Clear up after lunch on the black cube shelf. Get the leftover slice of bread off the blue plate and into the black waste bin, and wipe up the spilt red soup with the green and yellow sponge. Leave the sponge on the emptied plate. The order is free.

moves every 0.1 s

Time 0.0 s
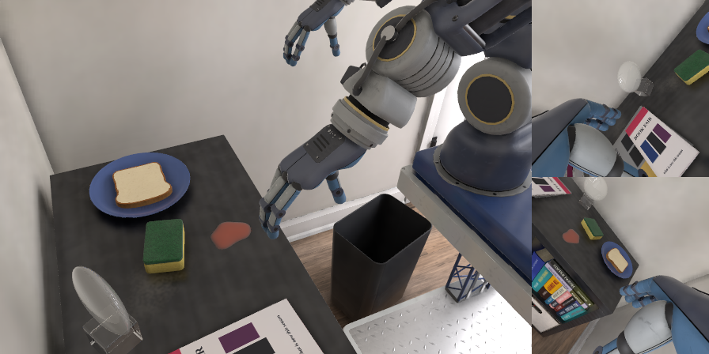C541 R524606462500600500408500461081t513490603i518589604m503589605r489590602e578504424 L512602347500600500592500539081t513510603i518411604m503411605r489410602e598503343

R501499500t500501500i500499500m500499500r500499500 L501499500
R495501497t500503501i500498501
R485504492t500511503i500493502m500495500r500496500
R473508487501500499500t500503501i500497501m500496500
R462513483501501498500m500499500r500499500
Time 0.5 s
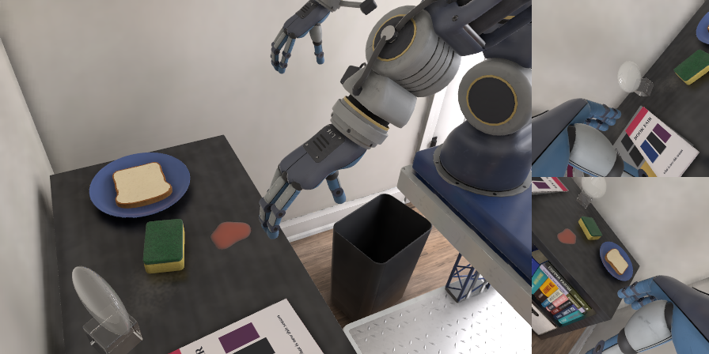C541 R518608459501600501408501461076t513496605i518584606m503586605r490586602e575505425 L512602347500600500592500539081t513510603i518411604m503411605r489410602e598503343

R456515479t500501500i500499500m500499500r500497500
R454515477501500499500t500513502i500493501m500496500r500494500
R454514478501500498500t500503500i500497500m500495500r500495500
R455513478t500500499i500498499m500495500r500495500
R456512479501501499500t500497498i500499499m500495500r500496500
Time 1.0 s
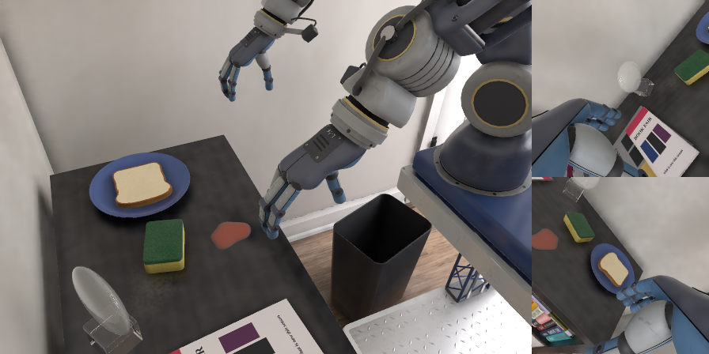C541 R490617446505600501408505461067t512500605i518579606m503580605r490579602e560511428 L512602347500600500592500539081t513510603i518411604m503411605r489410602e598503343

R455512478501501499500t500500499i500498499m500495500r500496500
R455512478501500499500t500503500i500496500m500495500r500495500
R456513478501500499500t500505500i500495500m500495500r500495500
R456513478501501499500i500494500m500495500r500495500
R456514479501501498500t500504500i500495500m500495500r500496500
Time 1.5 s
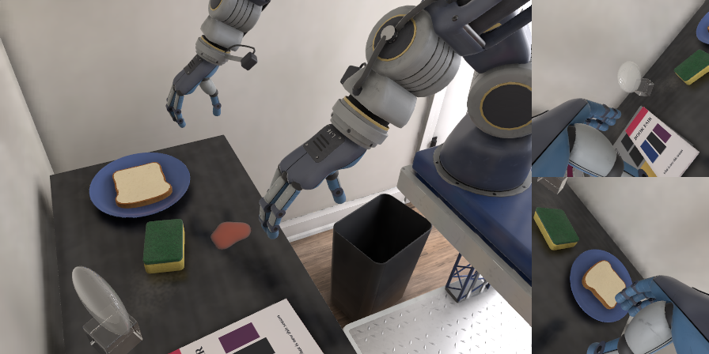C541 R465625434509600503408509463055t513505605i518572605m503572605r490572602e542520425 L512602347500600500592500539081t513510603i518411604m503411605r489410602e598503343

R456513479t500504500i500495500m500495500r500496500
R455513478501500499500t500504500i500495500m500495500r500496500
R455513478501500499500t500504500i500495500m500495500r500495500
R455513478501500499500t500504500i500495500m500495500r500495500
R462511481501501499500t500504500
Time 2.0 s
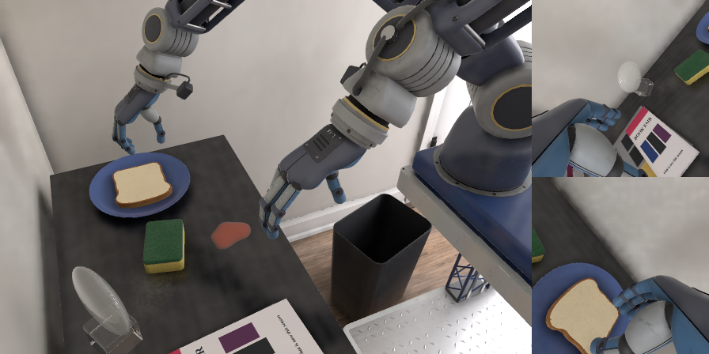C541 R440633422512599505408513463042t513510605i518565605m504565605r490565602e523536415 L512602347500600500592500539081t513510603i518411604m503411605r489410602e598503343

R470509485t500504500
R482504491500500500500t500501500
R494501497t500507499i500495499m500498499
Rt500501500i500499500m500499500
R501499500t500507499i500497500m500498500
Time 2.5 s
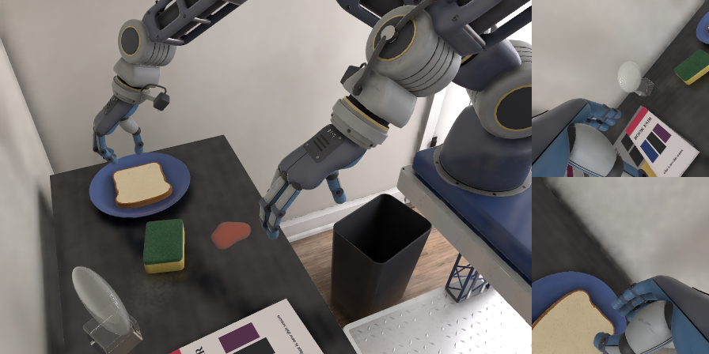C541 R433635419513599505408514463034t513516604i518561605m504563605r490564602e517543411 L512602347500600500592500539081t513510603i518411604m503411605r489410602e598503343

Rt500499500i500502500m500501500
Rt500499500i500502500m500501500
hold
R501497501
hold
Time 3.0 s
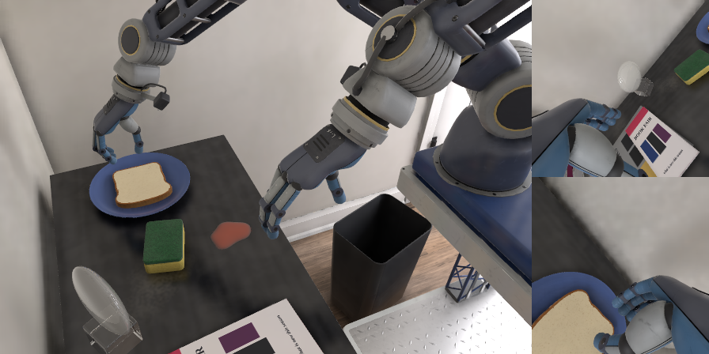C541 R433634419513599505408514463036t513515604i518563605m504563605r490564602e517543411 L512602347500600500592500539081t513510603i518411604m503411605r489410602e598503343

hold
R501500500
R499507498
R497517496500499500500
R495527494
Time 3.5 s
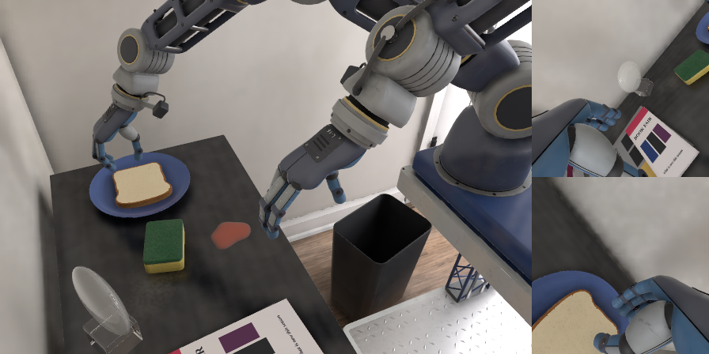C541 R432638418513599505408514463036t513515604i518563605m504563605r490564602e516546411 L512602347500600500592500539081t513510603i518411604m503411605r489410602e598503343

R494533493500498500500
R496529495
R498521498
R500515499
R501512499
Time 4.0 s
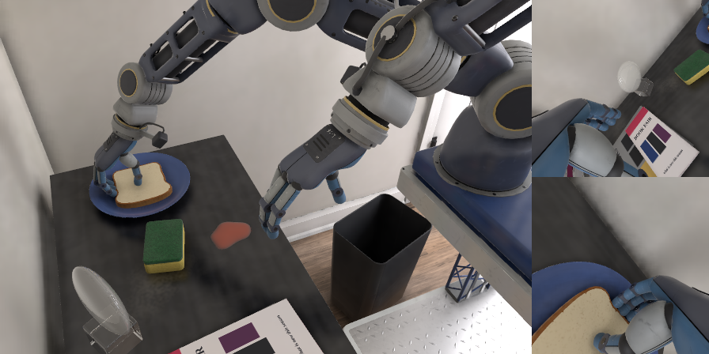C541 R430653416513599505409514461036t513515604i518564605m504563605r490564602e511556412 L512602347500600500592500539081t513510603i518411604m503411605r489410602e598503343

R501506500
Re498503496
hold
Rt500505500i500496500m500496500r500495500
hold
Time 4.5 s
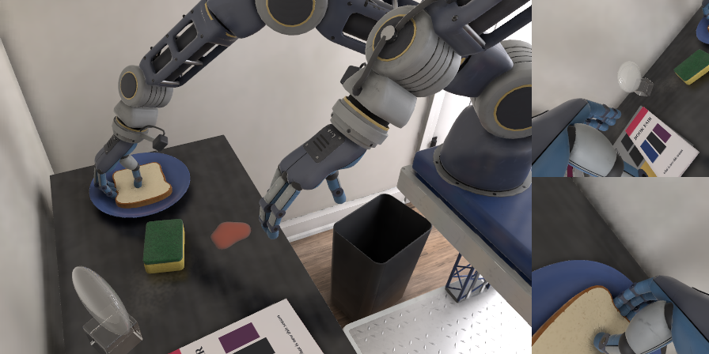C541 R430654416513599505409514461032t513517604i518562605m504561605r490562602e511557412 L512602347500600500592500539081t513510603i518411604m503411605r489410602e598503343

Ri500496500m500496500r500495500
Rt500504500i500496500m500496500r500495500
Rt500504500i500496500m500496500r500495500
Rt500504500i500496500m500496500r500495500
Rt500505500i500496500m500496500r500494500
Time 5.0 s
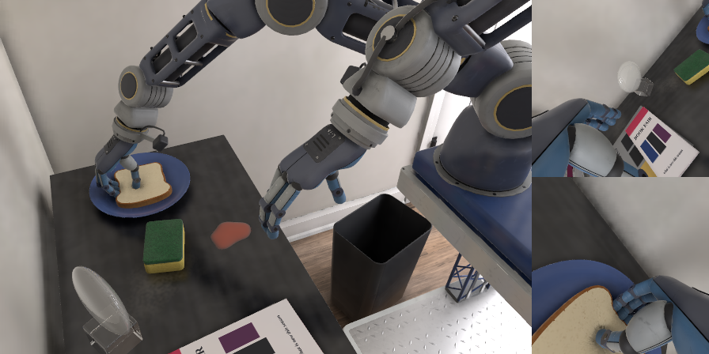C541 R430654416513599505409514461024t513520605i518557605m504555605r490555603e510557412 L512602347500600500592500539081t513510603i518411604m503411605r489410602e598503343

Rt500506500i500496500m500496500r500494500
Rt500506500i500495500m500496500r500494500
Rt500507499i500495500m500496500r500494499
Rt500507499i500495500m500495500r500493499
Rt500508499i500494500m500495500r500494499
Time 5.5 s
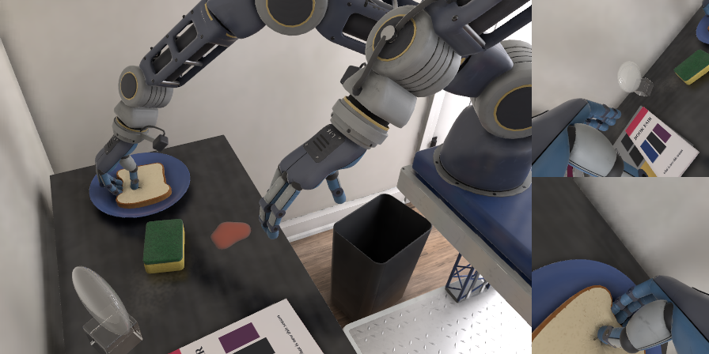C541 R430654416513599505409514461014t513524605i518551606m504550605r489547602e510557412 L512602347500600500592500539081t513510603i518411604m503411605r489410602e598503343

Ri500494500m500495500r500494500
Rt500502499i500493499m500495500r500494500
Ri500492499m500495500r500494500
Ri500492499m500494500r500495499
Ri500493499m500494500
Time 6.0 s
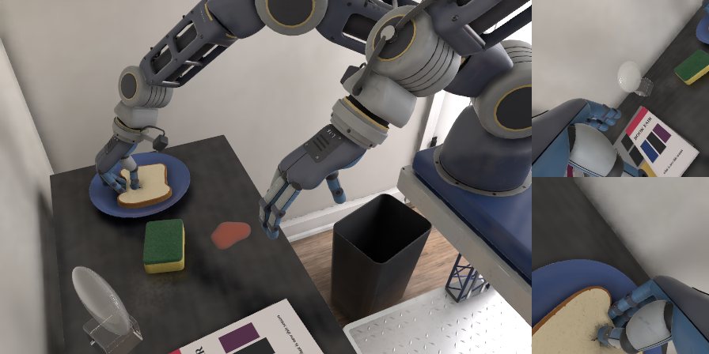C541 R430654416513599505409514461009t513523605i518545606m503544606r489541603e510557411 L512602347500600500592500539081t513510603i518411604m503411605r489410602e598503343

Rm500496499
Rt500509498i499495498m500498498
Rt501514497i499495498m500498498
Rt501517496i499494498m500497498
hold
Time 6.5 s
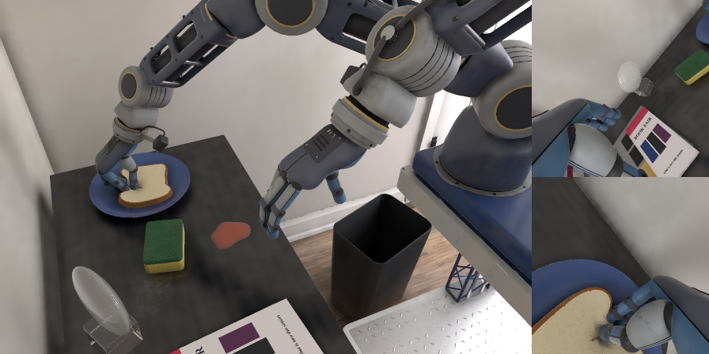C541 R430654416513599505409514461001t512526605i517540605m503540605r489540602e510557411 L512602347500600500592500539081t513510603i518411604m503411605r489410602e598503343

hold
R501495500t502514496i500494497m501497499
R501490500
R503484501i499493497
R506479503
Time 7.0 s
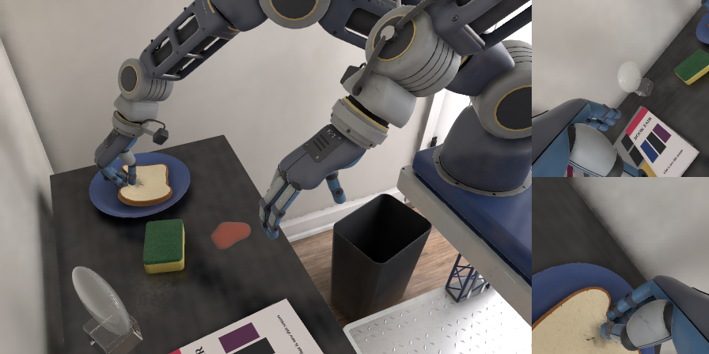C541 R431650416513599505409514461000t513528604i518541605m504540605r489539602e512554411 L512602347500600500592500539081t513510603i518411604m503411605r489410602e598503343

R509474504t501512496
R512472505
R514469506
R516467507
R517464508
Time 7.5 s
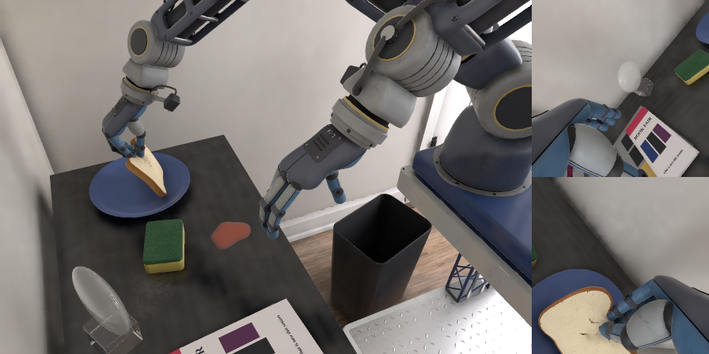C541 R438634419513599505409514461000t512529604i517541605m504540605r489539602e519541412 L512602347500600500592500539081t513510603i518411604m503411605r489410602e598503343

R517461509
R515466508
R512474506
R507485503
R503494501
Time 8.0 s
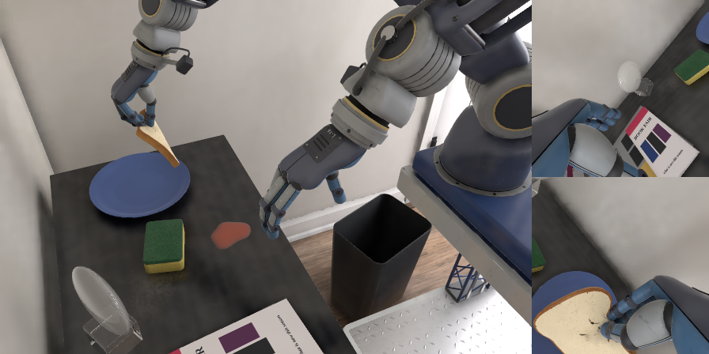C541 R443621422513599505409514461000t512529604i517541605m504540605r489539602e527530412 L512602347500600500592500539081t513510603i518411604m503411605r489410602e598503343

hold
R501499500
hold
hold
hold
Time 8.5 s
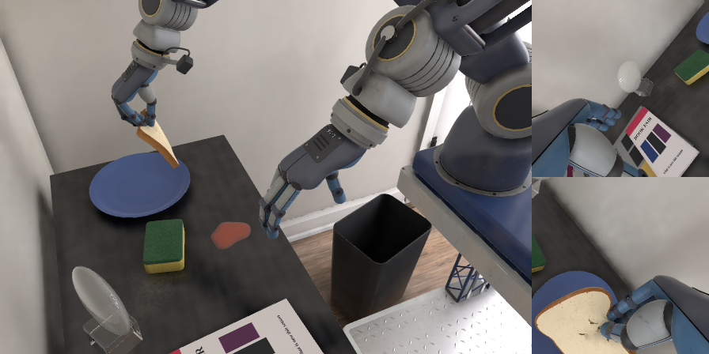C541 R443621422513599505409514461000t512529604i517541605m504540605r489539602e527530412 L512602347500600500592500539081t513510603i518411604m503411605r489410602e598503343

R501499499
hold
hold
hold
hold
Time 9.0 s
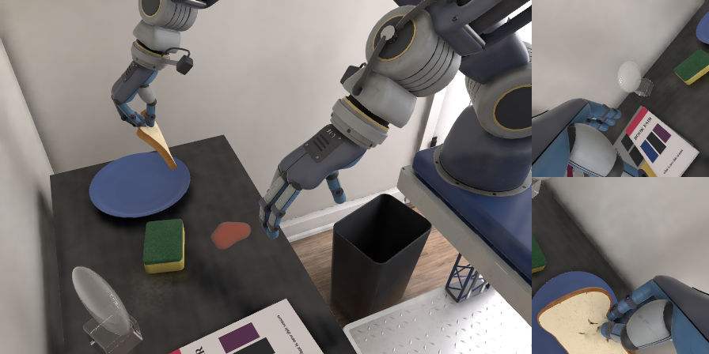C541 R443621422513599505409514461000t512529604i517541605m504540605r489539602e527530412 L512602347500600500592500539081t513510603i518411604m503411605r489410602e598503343

hold
hold
hold
R508499506500504501500
R515499513500509501500
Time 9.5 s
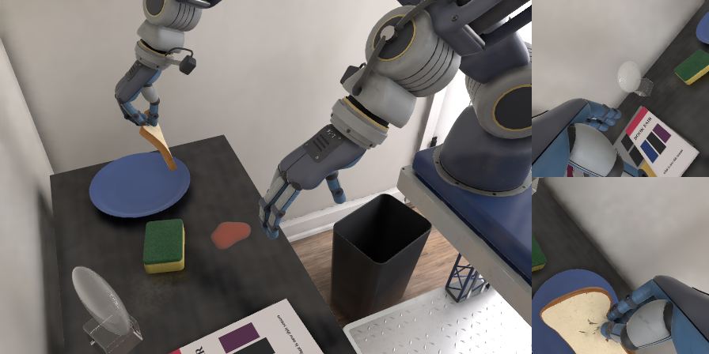C541 R446621424512599504407513465000t512529604i517541605m504540605r489539602e528529412 L512602347500600500592500539081t513510603i518411604m503411605r489410602e598503343

R522499521500513501500
R527499526500517502500
R530499528500519502500
R531499527500518502500
R531499527500518502500
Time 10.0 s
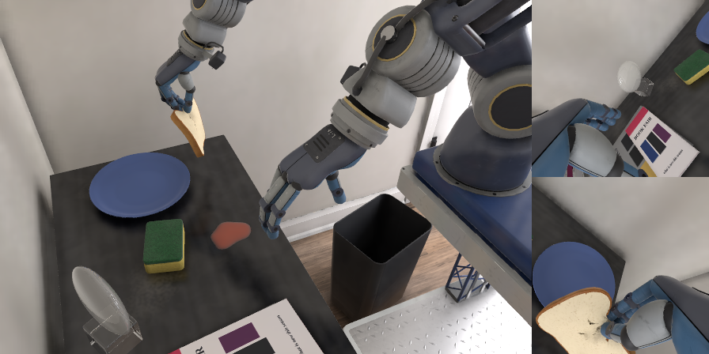C541 R459621436510599501401510493000t512529604i517541605m504540605r489539602e538521416 L512602347500600500592500539081t513510603i518411604m503411605r489410602e598503343

R531499527500518502500
R531499527500518502500e517489505
R532499528500519502500
R532498528501519502500
R531498529501518502500
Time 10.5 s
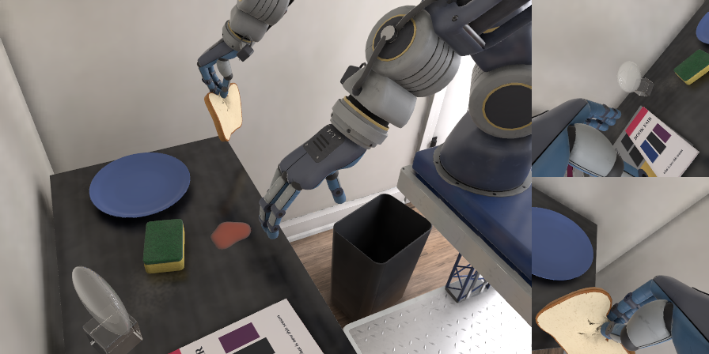C541 R477621453505600498405505531000t512529604i517541605m504540605r489539602e548515420 L512602347500600500592500539081t513510603i518411604m503411605r489410602e598503343

R531499528501518502500
R531500527501518501500
R532502526501518501500
R533504525501518502500
R536509525501518502500
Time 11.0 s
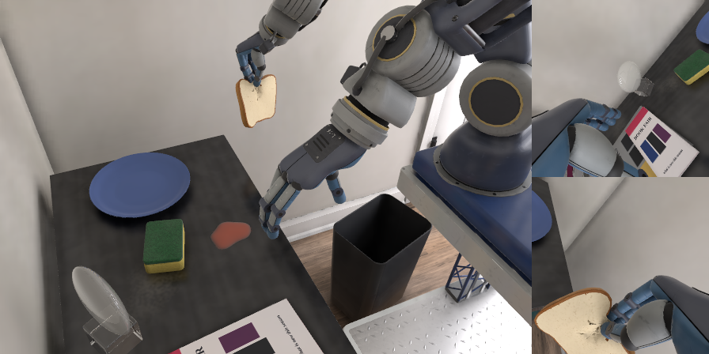C541 R494622468502600499421502562000t512529604i517541605m504540605r489539602e561512432 L512602348500600500592500539081t513510603i518411604m503411605r489410602e598503343

R538516523501518501500
R541522521501517501500
R542526518501516501500
R541530515500514501500e511515534
R539534511500512500500e509520537
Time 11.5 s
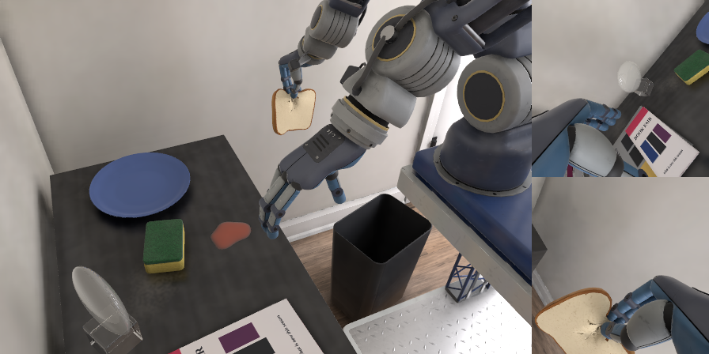C541 R516637478500600500443500582000t512529604i517541605m504540605r489539602e569517447 L512602347500600500592500539081t513510603i518411604m503411605r489410602e598503343

R537537508500511500500
R536538506500511500500
R536538505500510500500
R537538505500510500500e508536537
R537539506500510500500e512540537
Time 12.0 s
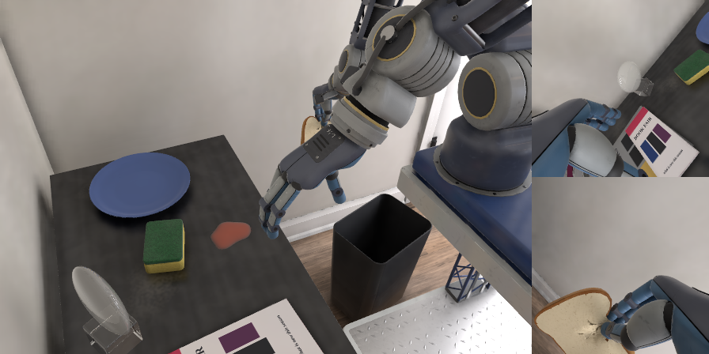C541 R535658481500600500461500592000t512529604i517541605m504540605r489539602e572533468 L512602348500600500592500539081t513510603i518411604m503411605r489410602e598503343

R538539507500510500500e513542534
R537539507500510500500e514543531
R536539507500510500500e516544528
R536540508500510500500e518545524
R536540508501510500500e512544519
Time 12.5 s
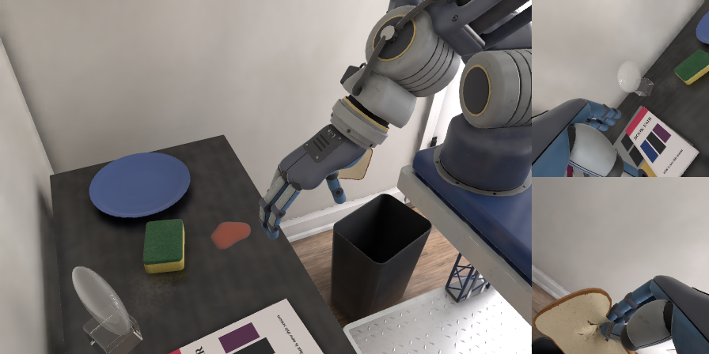C541 R555680485500600500479500598000t512529604i517541605m504540605r489539602e581557484 L512602348500600500592500539081t513510603i518411604m503411605r489410602e598503343

R536539508500510500500e506538514
R537538507500509500500e499536510
R538538507500509500500e503536509
R536538506500510500500e502538507
R535540506500510499500e504539506
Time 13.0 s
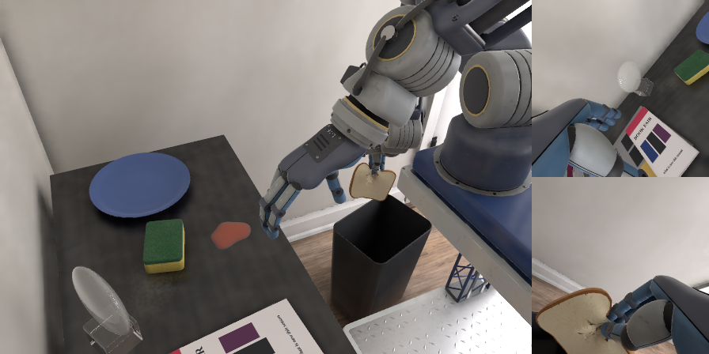C541 R575702489500600500497500600000t512529604i517541605m504540605r489539602e583578490 L512602348500600500592500539081t513510603i518411604m503411605r489410602e598503343

R532542506500509499500e498542503
R528545505500508500500e499544501
R523547505501507500500e505545500
R519548504501505500500e498547496
R515550502500504500500e494549492
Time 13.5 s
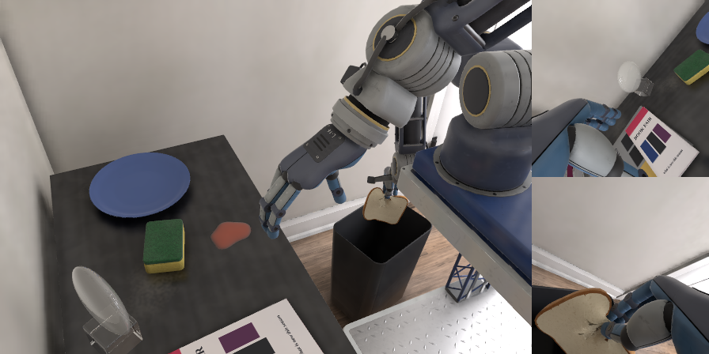C541 R588728492500600500510500600000t512529604i517541605m504540605r489539602e583603491 L512602348500600500592500539081t513510603i518411604m503411605r489410602e598503343

R509552500e499548490
R504552498
R502543499500501500500
R501530500
R501516501
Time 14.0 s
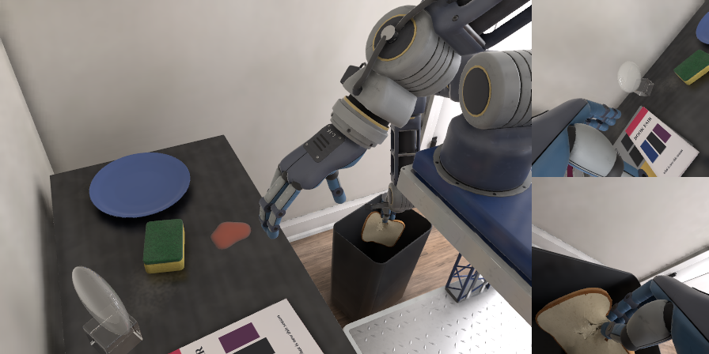C541 R590751491500600500512500599000t512529604i517541605m504540605r489539602e583626484 L512602348500600500592500539081t513510603i518411604m503411605r489410602e598503343

hold
hold
hold
R500498500
Rt501510497i500495498m500499499r500501500
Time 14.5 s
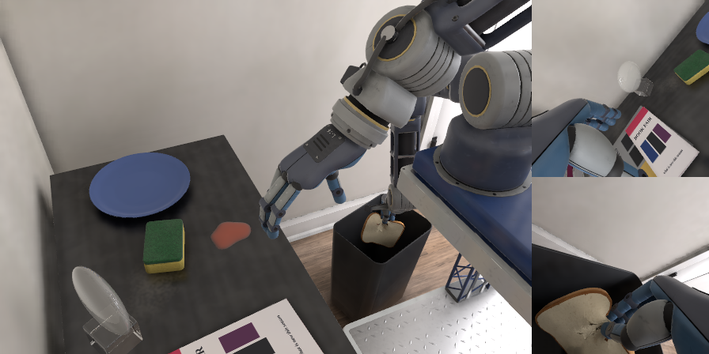C541 R590752491500600500512500599000t512529604i517541605m504540605r489539602e584627484 L512602348500600500592500539081t513510603i518411604m503411605r489410602e598503343

R500497501t501498500i500508501m499511501r499510501
Rt501500500i500508500m499510500r500510501
R501497500t500486500i499518500m500520500r500523501
Rt500479501i500524500m500520500r501524500
Rt500482500i500520500r501519499
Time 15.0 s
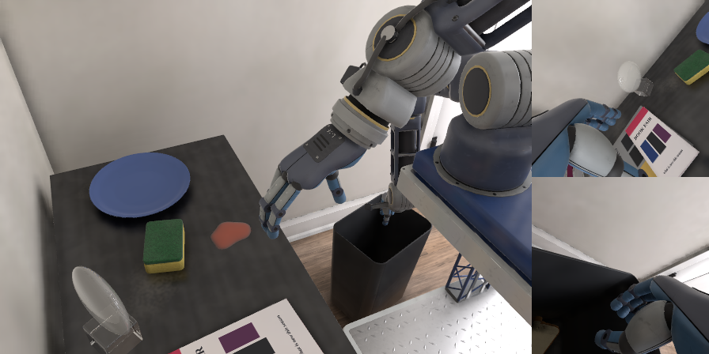C541 R590751492500600500512500599037t513514605i518564606m503563606r489565603e583626484 L512602348500600500592500539081t513510603i518411604m503411605r489410602e598503343

Rm500510500
Rr500504499
hold
hold
R500487500t500499500m500501500
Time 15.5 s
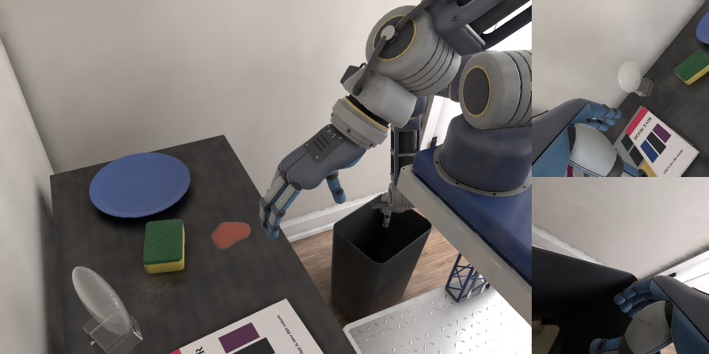C541 R590750491500600500512500599049t513508604i518570605m503570606r489571602e583626484 L512602348500600500592500539081t513510603i518411604m503411605r489410602e598503343

R500473500t500498500i500502500m500502500r500501500
R500459501e500464512
R499449500t500498500i500502500m500503500r500502500e500454513
R495445498500501500500e497449511
R490446495500502500500t500497500i500502500m500503500r500503500
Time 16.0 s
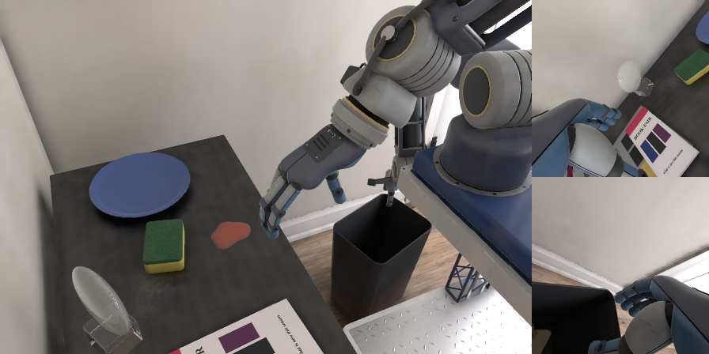C541 R588725491500600500513500599055t513506604i518573605m503573606r489573602e582605490 L512602348500600500592500539081t513510603i518411604m503411605r489410602e598503343

R484448493500503500500t500498500i500502500
R478450490500504500500t500497500i500503500m500503500r500503500
R473453488500505500500
R469456487500506500500t500497500i500503500m500503500r500503500e476458491
R467459485500506500500e475460488
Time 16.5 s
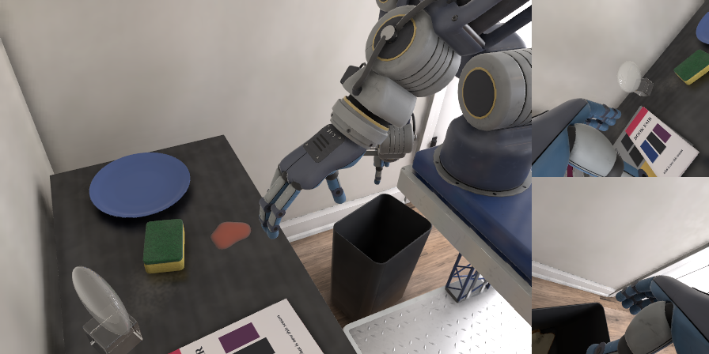C541 R576701486500600501521499598061t513503604i518576606m503577606r489577602e571580488 L512602348500600500592500539081t513510603i518411604m503411605r489410602e598503343

R466461484500507500500t500496500i500503500m500503500r500503500e472462484
R465462484500507500500t500497500e472461481
R465462483499507500500t500497500i500503500m500503500r500503500e474460477
R465462482499507500500t500498500e477460475
R466463482500506500500t500497500i500503500m500503500r500503500
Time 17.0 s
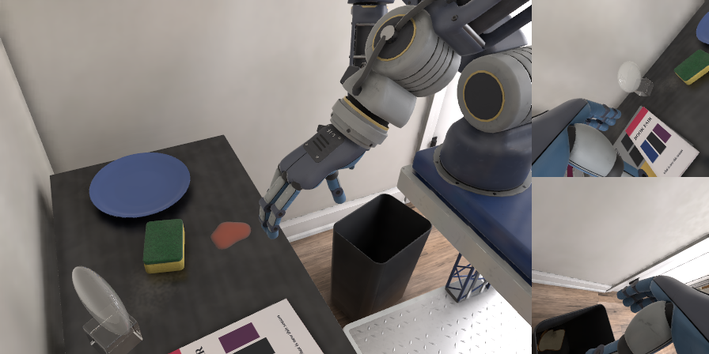C541 R554678475500600500535500594071t513498604i518581606m503581606r489581602e557558477 L512602348500600500592500539081t513510603i518411604m503411605r489410602e598503343

R466463483500506501500
R465462483500507500500t500497500i500503500m500503500r500503500
R465461482500507500500e490463467
R465461482500507500500t500497500i500503500m500503500r500504500e496467470
R465461483500507500500e499471472
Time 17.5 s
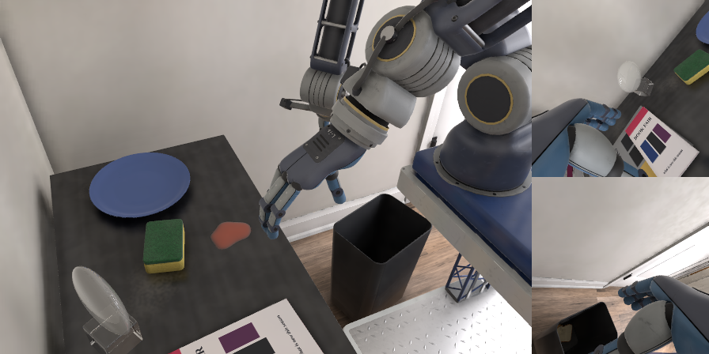C541 R535657466500600501546499589080t512493604i518586605m503585606r489586602e550537460 L512602348500600500592500539081t513510603i518411604m503411605r489410602e598503343

R464462483499507500500t500498500i500502500m500503500r500503500e499475474
R465463481499508500500e498480477
R465465479500509500500t500498499i500502499m500503499r500502500e496486480
R465469477500510500500e492493483
R464474475500511500500i500504499m500502500r500502500e488499485
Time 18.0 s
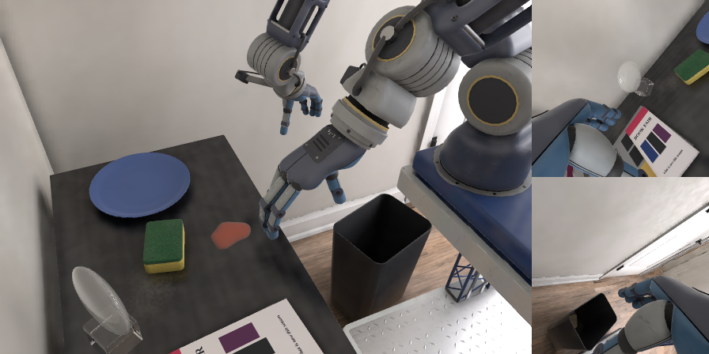C541 R514639454500600500561500579081t512490603i518585606m503589605r489589602e548528448 L512602347500600500592500539081t513510603i518411604m503411605r489410602e598503343

R464479470500513500500t500499500e482505486
R464485465500515500500
R465490462500516500500
R466493459500516500500
R468497456500517500500
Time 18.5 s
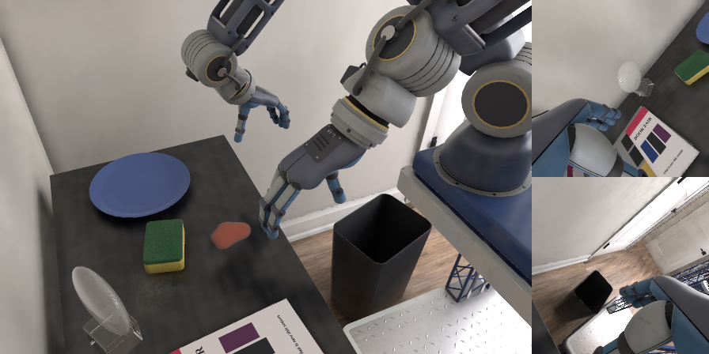C541 R494633433500600501581499559081t512490603i518588605m503590605r489590602e535533439 L512602348500600500592500539081t513510603i518411604m503411605r489410602e598503343

R470501455500518500500
R470503455500518501500
R469502456500517501500
R469502456500517500500
R470502455499518500500
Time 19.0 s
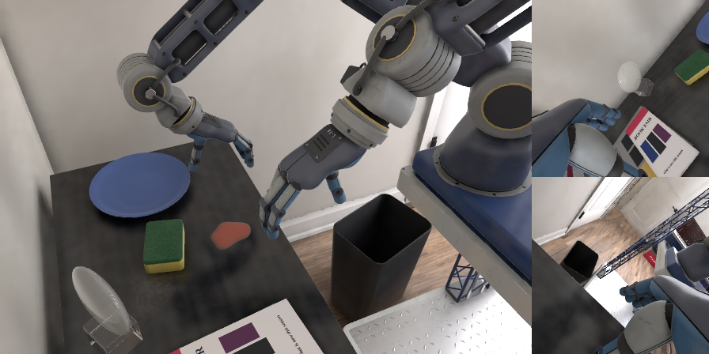C541 R477634409501600501596499528081t512489603i518588605m503590605r489590602e519547427 L512602347500600500592500539081t513510603i518411604m503411605r489410602e598503343

R470501455499518501500
R469501456500518501500
R468502455500517500500e479538469
R469502457500517500500e481544471
R476501465500514501500e486538475
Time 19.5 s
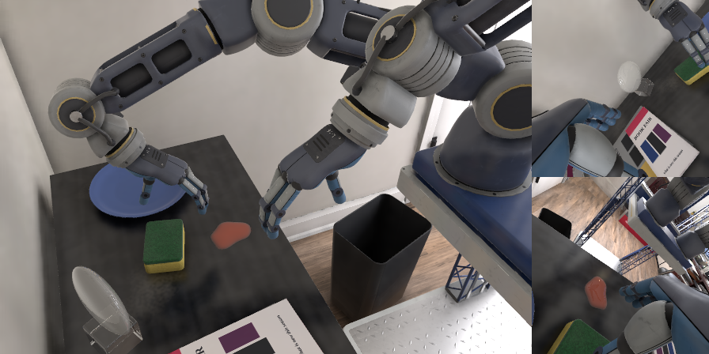C541 R460635385501600500600499495081t512489603i518588605m503590605r489590602e507566411 L512602347500600500592500539081t513510603i518411604m503411605r489410602e598503343

R483501475500510501500e491531479
R491500486500506501500e496518489
hold
hold
hold
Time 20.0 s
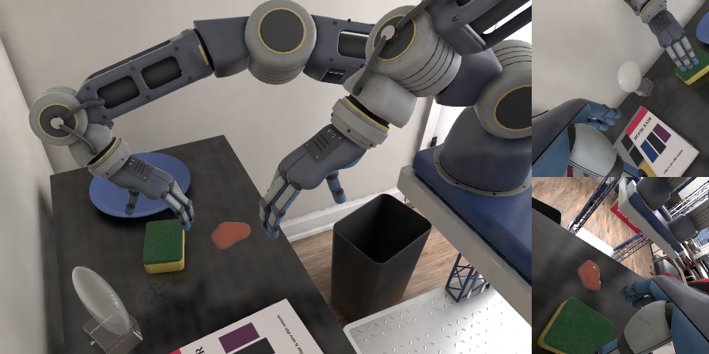C541 R456636380500600500599500488081t512489603i518588605m503590605r489590602e505574405 L512602347500600500592500539081t513510603i518411604m503411605r489410602e598503343

R501509501500498500500
R501521501500497500500
R501531501500497500500
R501534502500497500500
R500528501
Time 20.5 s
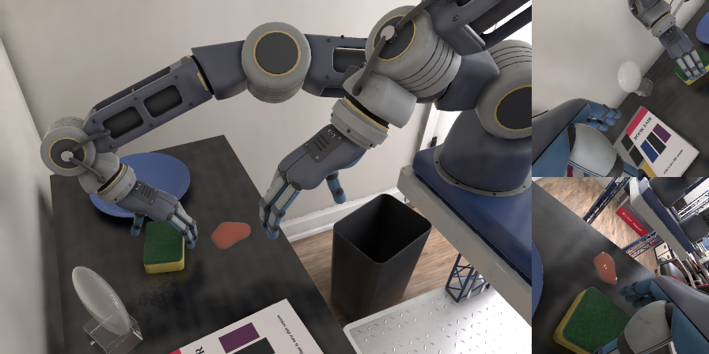C541 R456650380501600500600499493081t512489603i518588605m503590605r489590602e504582404 L512602347500600500592500539081t513510603i518411604m503411605r489410602e598503343

R499518500500499501500
R500509500
hold
hold
Rt500505501i500495501m500494500r500494500
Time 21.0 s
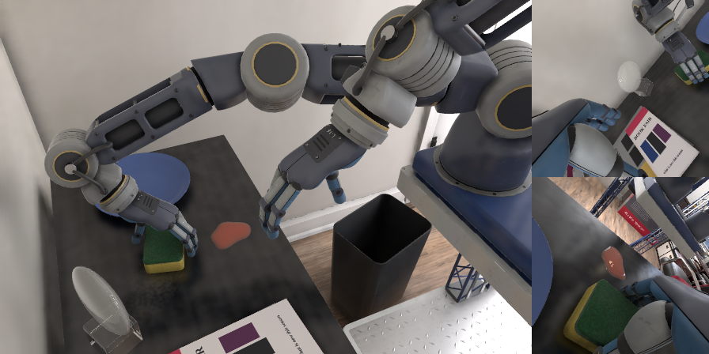C541 R456654380500600500600500493081t512489603i518588605m503590605r489590602e504585403 L512602347500600500592500539081t513510603i518411604m503411605r489410602e598503343

Rt500512501i500488501m500488500r500488500
Rt500513501i500489500m500489500r500488500
Rt500512500i500493499m500489500r500489500
Rt500505500i500500499m500495500r500495500
Rt500505500i500496500m500495500r501495500
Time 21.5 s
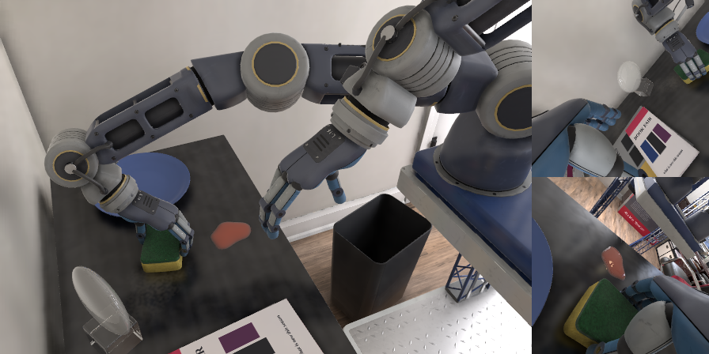C541 R456654380500600500600500493061t513502604i518575605m503575606r489576602e504585403 L512602347500600500592500539081t513510603i518411604m503411605r489410602e598503343

Ri500498500m500499500r501494500
Rt500509500i500496500m500498499
Rt500514500i500494500m500497499r500495500
Rt500514500i500494500r500495500
Rt499513499i500494500m500496500r500494500
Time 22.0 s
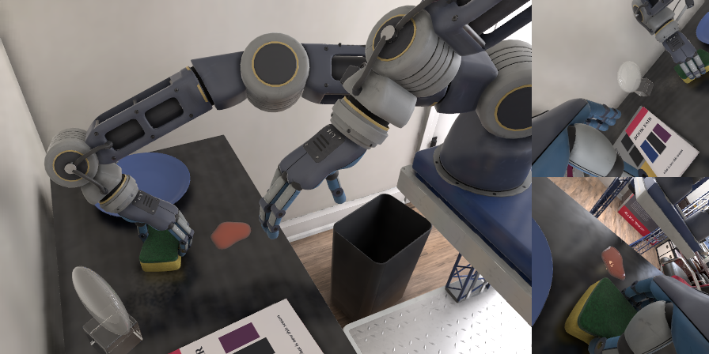C541 R456654380500600500600500493051t514508605i518571605m503573605r489573602e504585403 L512602347500600500592500539081t513510603i518411604m503411605r489410602e598503343

Rt499510499i500494500m500496500r500494500
Rt499507499i500496499r500493500
Rt499504500i500497500m500497500r500493500
hold
R501498500t499504500
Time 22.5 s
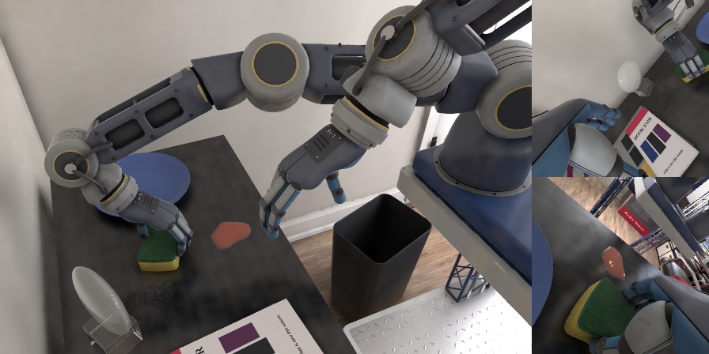C541 R456654380500600500600500493048t514509605i518569606m503570605r489568603e504585403 L512602347500600500592500539081t513510603i518411604m503411605r489410602e598503343

R501494500t499508500i500496500m501497500
R502488500t499511499i500495500
R507483501t499513499i500494500m500496500
R513482501t499513498i500494499r501495499
R515484502t499513498i500494499m500496499r501494499
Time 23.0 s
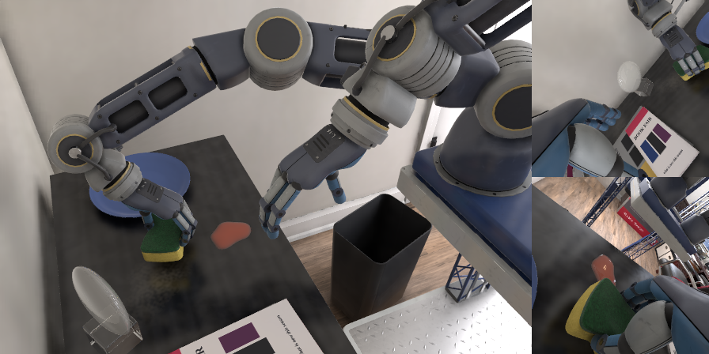C541 R459647381500600500600500493041t514513605i518566605m503568605r489567602e504578407 L512602347500600500592500539081t513510603i518411604m503411605r489410602e598503343

R513489502t499511498i500494499m500496499
R507494501t499508499i500496500r500494500
R503497500t499505500i500497500
Rt499504500i500498500m500498500
Rt498504500
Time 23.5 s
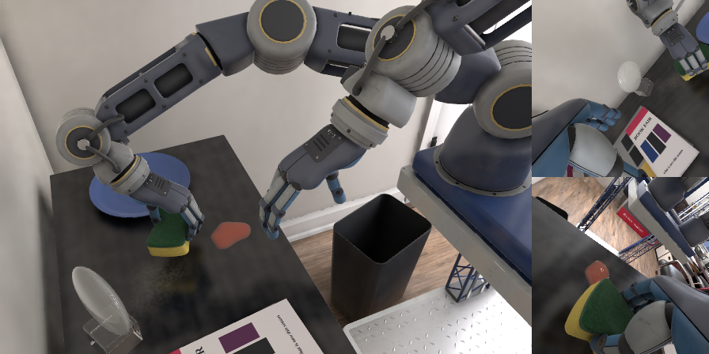C541 R462645381500600500600500493041t514512605i518565605m503566605r489564603e506573411 L512602347500600500592500539081t513510603i518411604m503411605r489410602e598503343

Rt498504499i500499499
Ri500499500m500499500
R506500502500496500500
R512501504500492500500t499510499i500496500m501498500
R518501506500488500500t499515498i500493499m501496499
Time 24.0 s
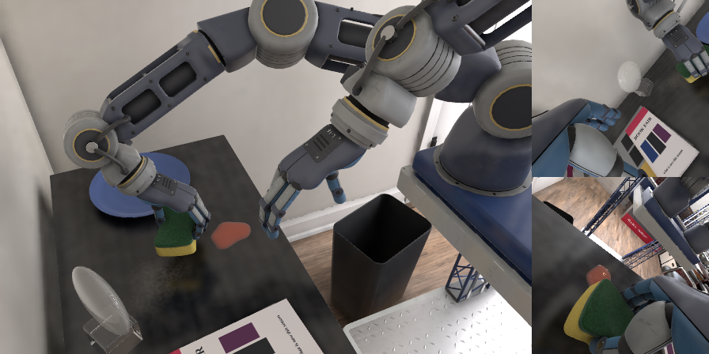C541 R465645382500600500600500501043t514510604i518566605m503566605r489564603e506571413 L512602347500600500592500539081t513510603i518411604m503411605r489410602e598503343

R524502507500484500500
R525506508500482500500t499511499i500496499m500498499
R523509508500483500500t499507500i500498500m500499500
R516514506500489500500t498505500i500499500
R508518502t498505500m500499500
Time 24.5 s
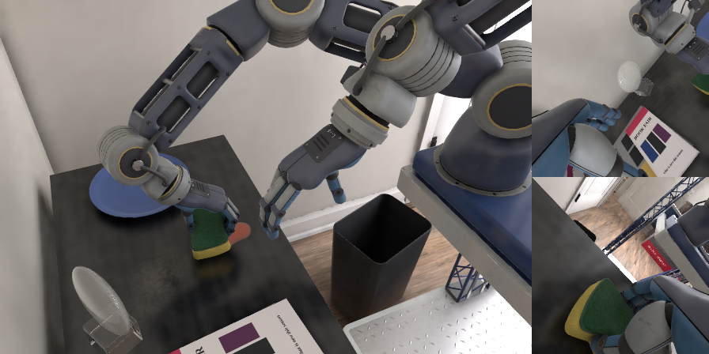C541 R475650386500600500596500527041t514512605i518565605m503566605r489564603e509565418 L512602347500600500592500539081t513510603i518411604m503411605r489410602e598503343

R509517502t498505500i500499500m500499500
R515510503t499505500
R520503505500500500500
R523501506t499510499i500497500
R525500507t499515498i500495499m500497499
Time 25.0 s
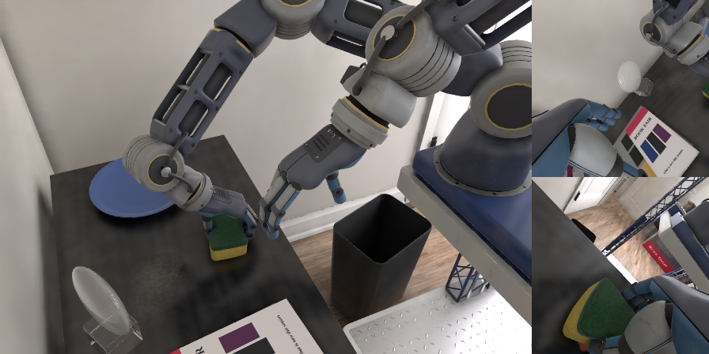C541 R484655388500600500596500528043t514509605i518565605m503565605r489564603e510563422 L512602347500600500592500539081t513510603i518411604m503411605r489410602e598503343

R525500507t499517497i500494499
R518501511t499514498
R508501515t499510499i500498500m500499500
R495500511t499506499i500499500r501496499
R482500502t499505500
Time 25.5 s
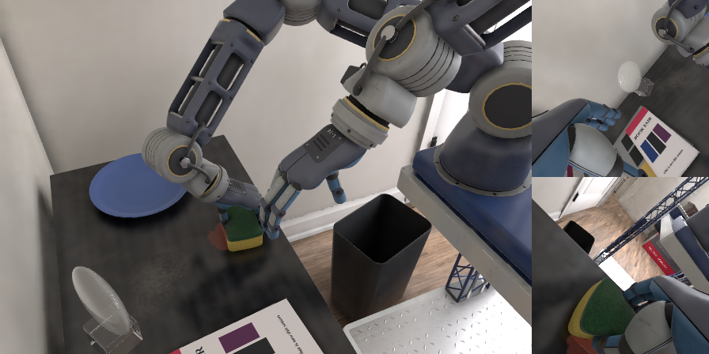C541 R488655393500600500596500528039t514513604i517564605m503565605r489564603e512560427 L512602347500600500592500539081t513510603i518411604m503411605r489410602e598503343

R476500496t499504500i500499500m500499500r501498499
R476500494t499504500i500499500r500499500
R476499493t499504500m500499500
R477497493m500499500r500499500
R484486495
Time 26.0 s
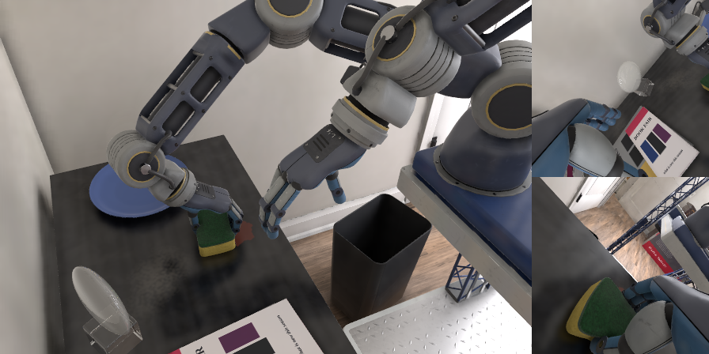C541 R476654390501600500596499528043t514510605i517566605m503566605r489566603e509566420 L512602347500600500592500539081t513510603i518411604m503411605r489410602e598503343

R492473499500499500500t499508500i500497500
R488471508500494500500t500511499i500495500m500497500
R477477518500488501500t500514498i500494499
R469484525500484501500r500498499
R466488529500482500500t499509499i500496499
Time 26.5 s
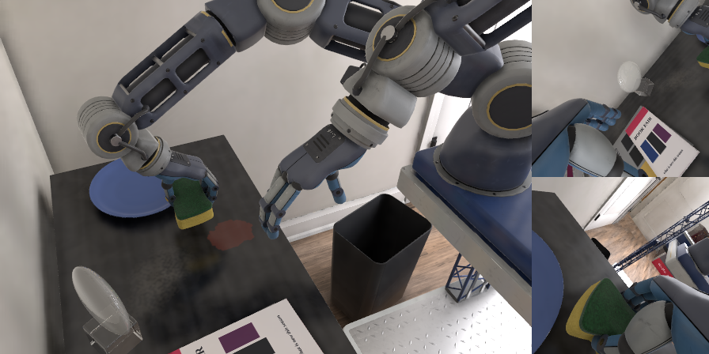C541 R464642398500600500589500546039t514513604i517564605m503566606r489567602e509564418 L512602347500600500592500539081t513510603i518411604m503411605r489410602e598503343

R471492525501484500500t499506499i500498500m500498499r500499499
R479494517501488500500t499504499i500499500m500499499
R488496510500493500500t499504500r501499500
Rt499504500i500499500r501500500
Rt499506500i500498500
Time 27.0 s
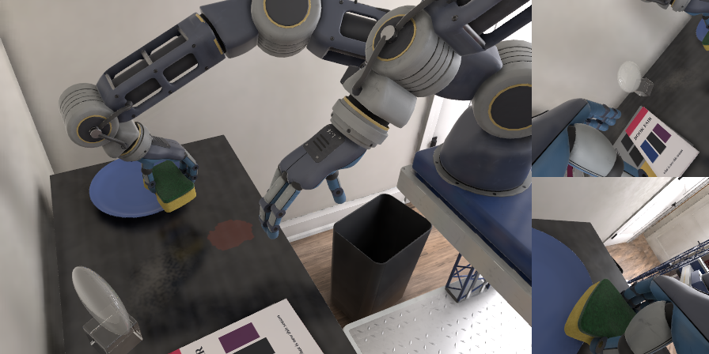C541 R456640405501600500581500559044t514510605i517566605m503567605r490569602e507568415 L512602347500600500592500539081t513510603i518411604m503411605r489410602e598503343

Rt499510499i500496500m500497500
R501499500t500515498i500493499m500496499
R495499505500497501500t500516498m500495499
R487499511500493501500t500512499m501496500
R478500517500488500500t499507499i500497500m501497500r500499500
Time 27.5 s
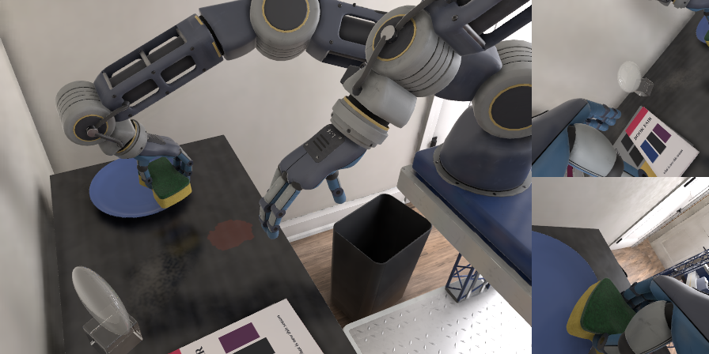C541 R453640407500600500578500563038t514515604i517564605m503566605r490570602e507569414 L512602347500600500592500539081t513510603i518411604m503411605r489410602e598503343

R471501523500484500500t499505500i500498500m500498500
R468502527500483500500t499504500i500498500
R468503527500483501500t499504500i500498500
R478513519501488501500t499504500m500498500r500499500
R490525510501494500500i500499500
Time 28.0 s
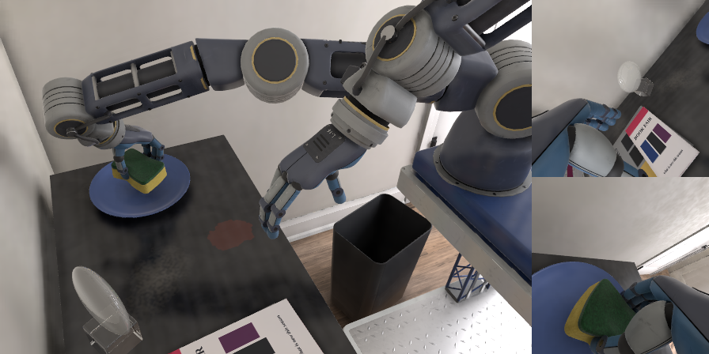C541 R437644420500600500557500582043t514511605i517566605m503566606r489570602e504584406 L512602347500600500592500539081t513510603i518411604m503411605r489410602e598503343

R497526503
R500518501500499501500t499509499i500496499
R501509501t500513498i500494499m500496499
Rt500515498i500493499m500495499
Rt500512499i500495500m500496499
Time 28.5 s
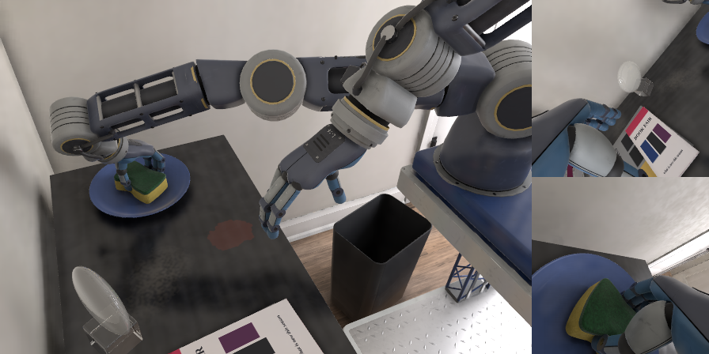C541 R436652421500600500555500583040t514513605i517565605m503566606r489570602e503592405 L512602347500600500592500539081t513510603i518411604m503411605r489410602e598503343

Rt499508499i500496500
Rt499506499i500497500m500498499r500499500
Rt499504500i500499500m500499500r501500500
R501498500t499498500i500504500m500503500r500502500
Rt499494500i500507500m500506500r500503500
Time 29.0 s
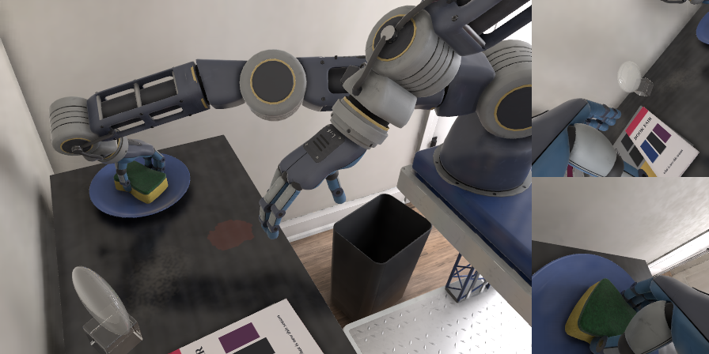C541 R436652421500600500555500583047t513509605i517568606m503569606r490572602e503591405 L512602347500600500592500539081t513510603i518411604m503411605r489410602e598503343

Rt499495500i500507500m501505500
Rt499497500m501503500
Rt499496499i501506499m501505499r500503500
Rt499492499i500508499m500510499r500508500
R502498499t499494500i500505500m500508499
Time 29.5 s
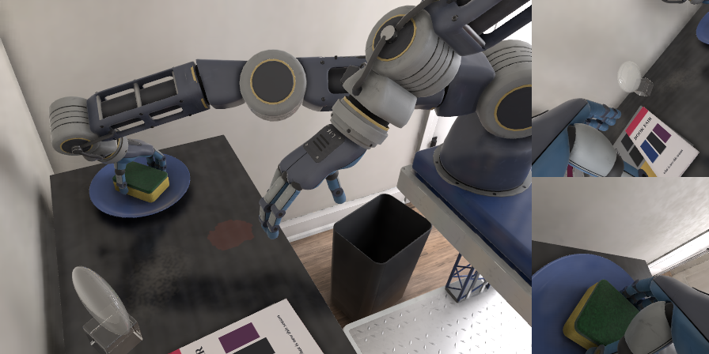C541 R436652421500600500555500583069t512498604i518579605m504580605r489580602e503591404 L512602347500600500592500539081t513510603i518411604m503411605r489410602e598503343

R502493500t500491500i500507501m500508500r500510499
R501485501t500496500m500503500r500505500
R503473500t501499500r500502500
R505461499r500499500
R513458499
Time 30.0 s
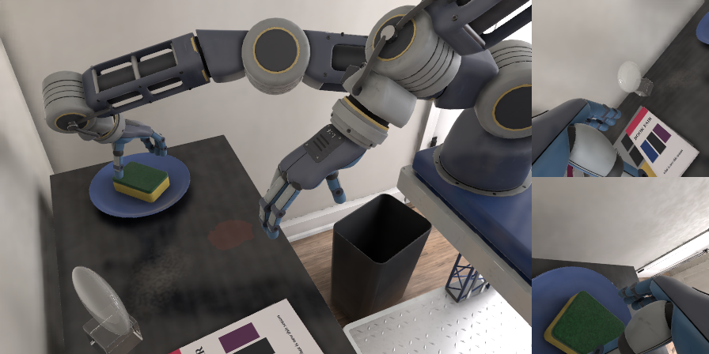C541 R438639420500600500555500583078t513494604i518585606m504585605r489586602e504581408 L512602347500600500592500539081t513510603i518411604m503411605r489410602e598503343

R522462497r500499500
R529465498
R536470496
R535476497
R527481497
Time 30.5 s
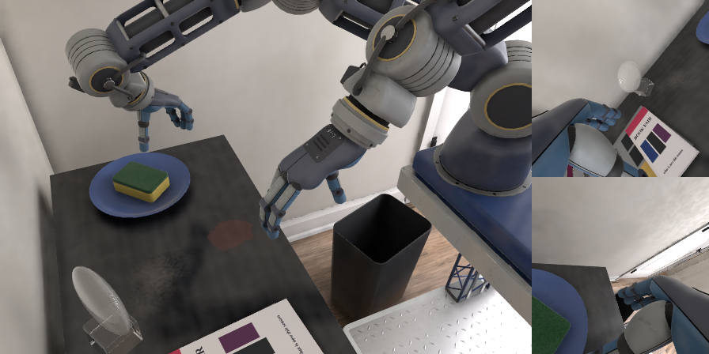C541 R454623419499600500555500583079t513494604i518585606m504585605r489585602e514554422 L512602347500600500592500539081t513510603i518411604m503411605r489410602e598503343

R517488498
R508495499
hold
hold
hold
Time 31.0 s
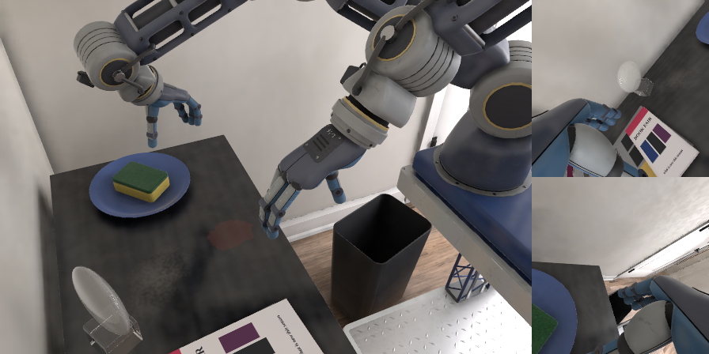C541 R457621418500600500556500583079t513494604i518585606m504585605r489585602e516549423 L512602348500600500592500539081t513510603i518411604m503411605r489410602e598503343

hold
hold
hold
hold
R501498500
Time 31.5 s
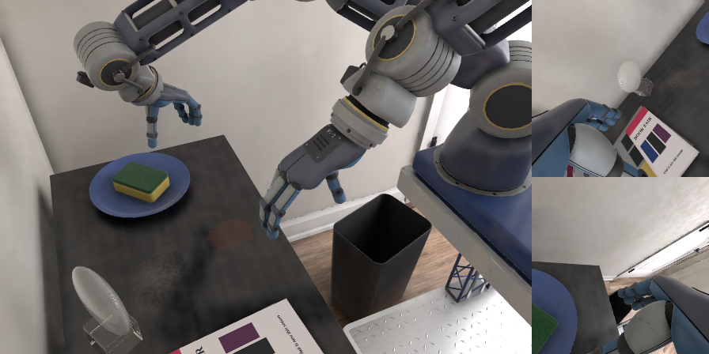C541 R457621418500600500555500583079t513494604i518585606m504585605r489585602e516549423 L512602348500600500592500539081t513510603i518411604m503411605r489410602e598503343

hold
hold
hold
hold
hold
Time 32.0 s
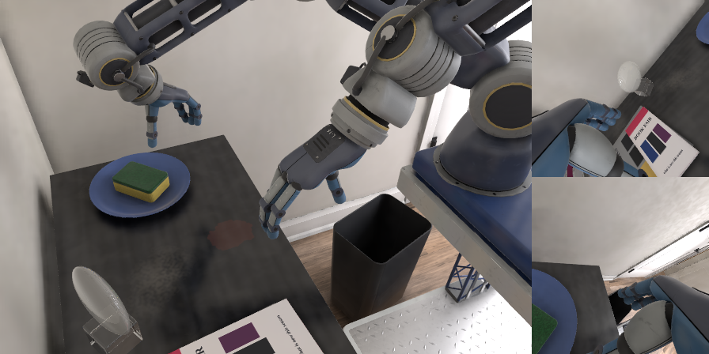C541 R457621418500600500555500583079t513494604i518585606m504585605r489585602e516549423 L512602347500600500592500539081t513510603i518411604m503411605r489410602e598503343

hold
hold
hold
hold
hold
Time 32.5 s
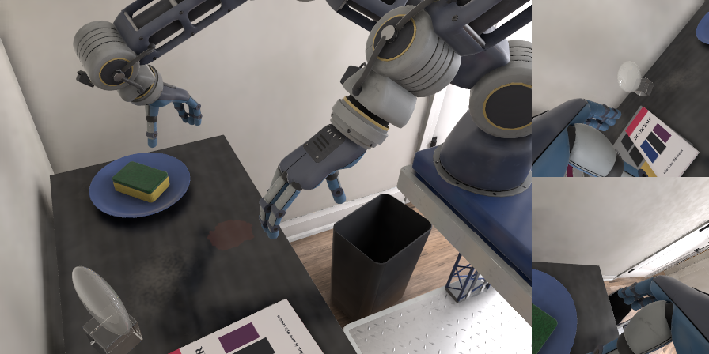C541 R457621418500600500555500583079t513494604i518585606m504585605r489585602e516549423 L512602347500600500592500539081t513510603i518411604m503411605r489410602e598503343

done
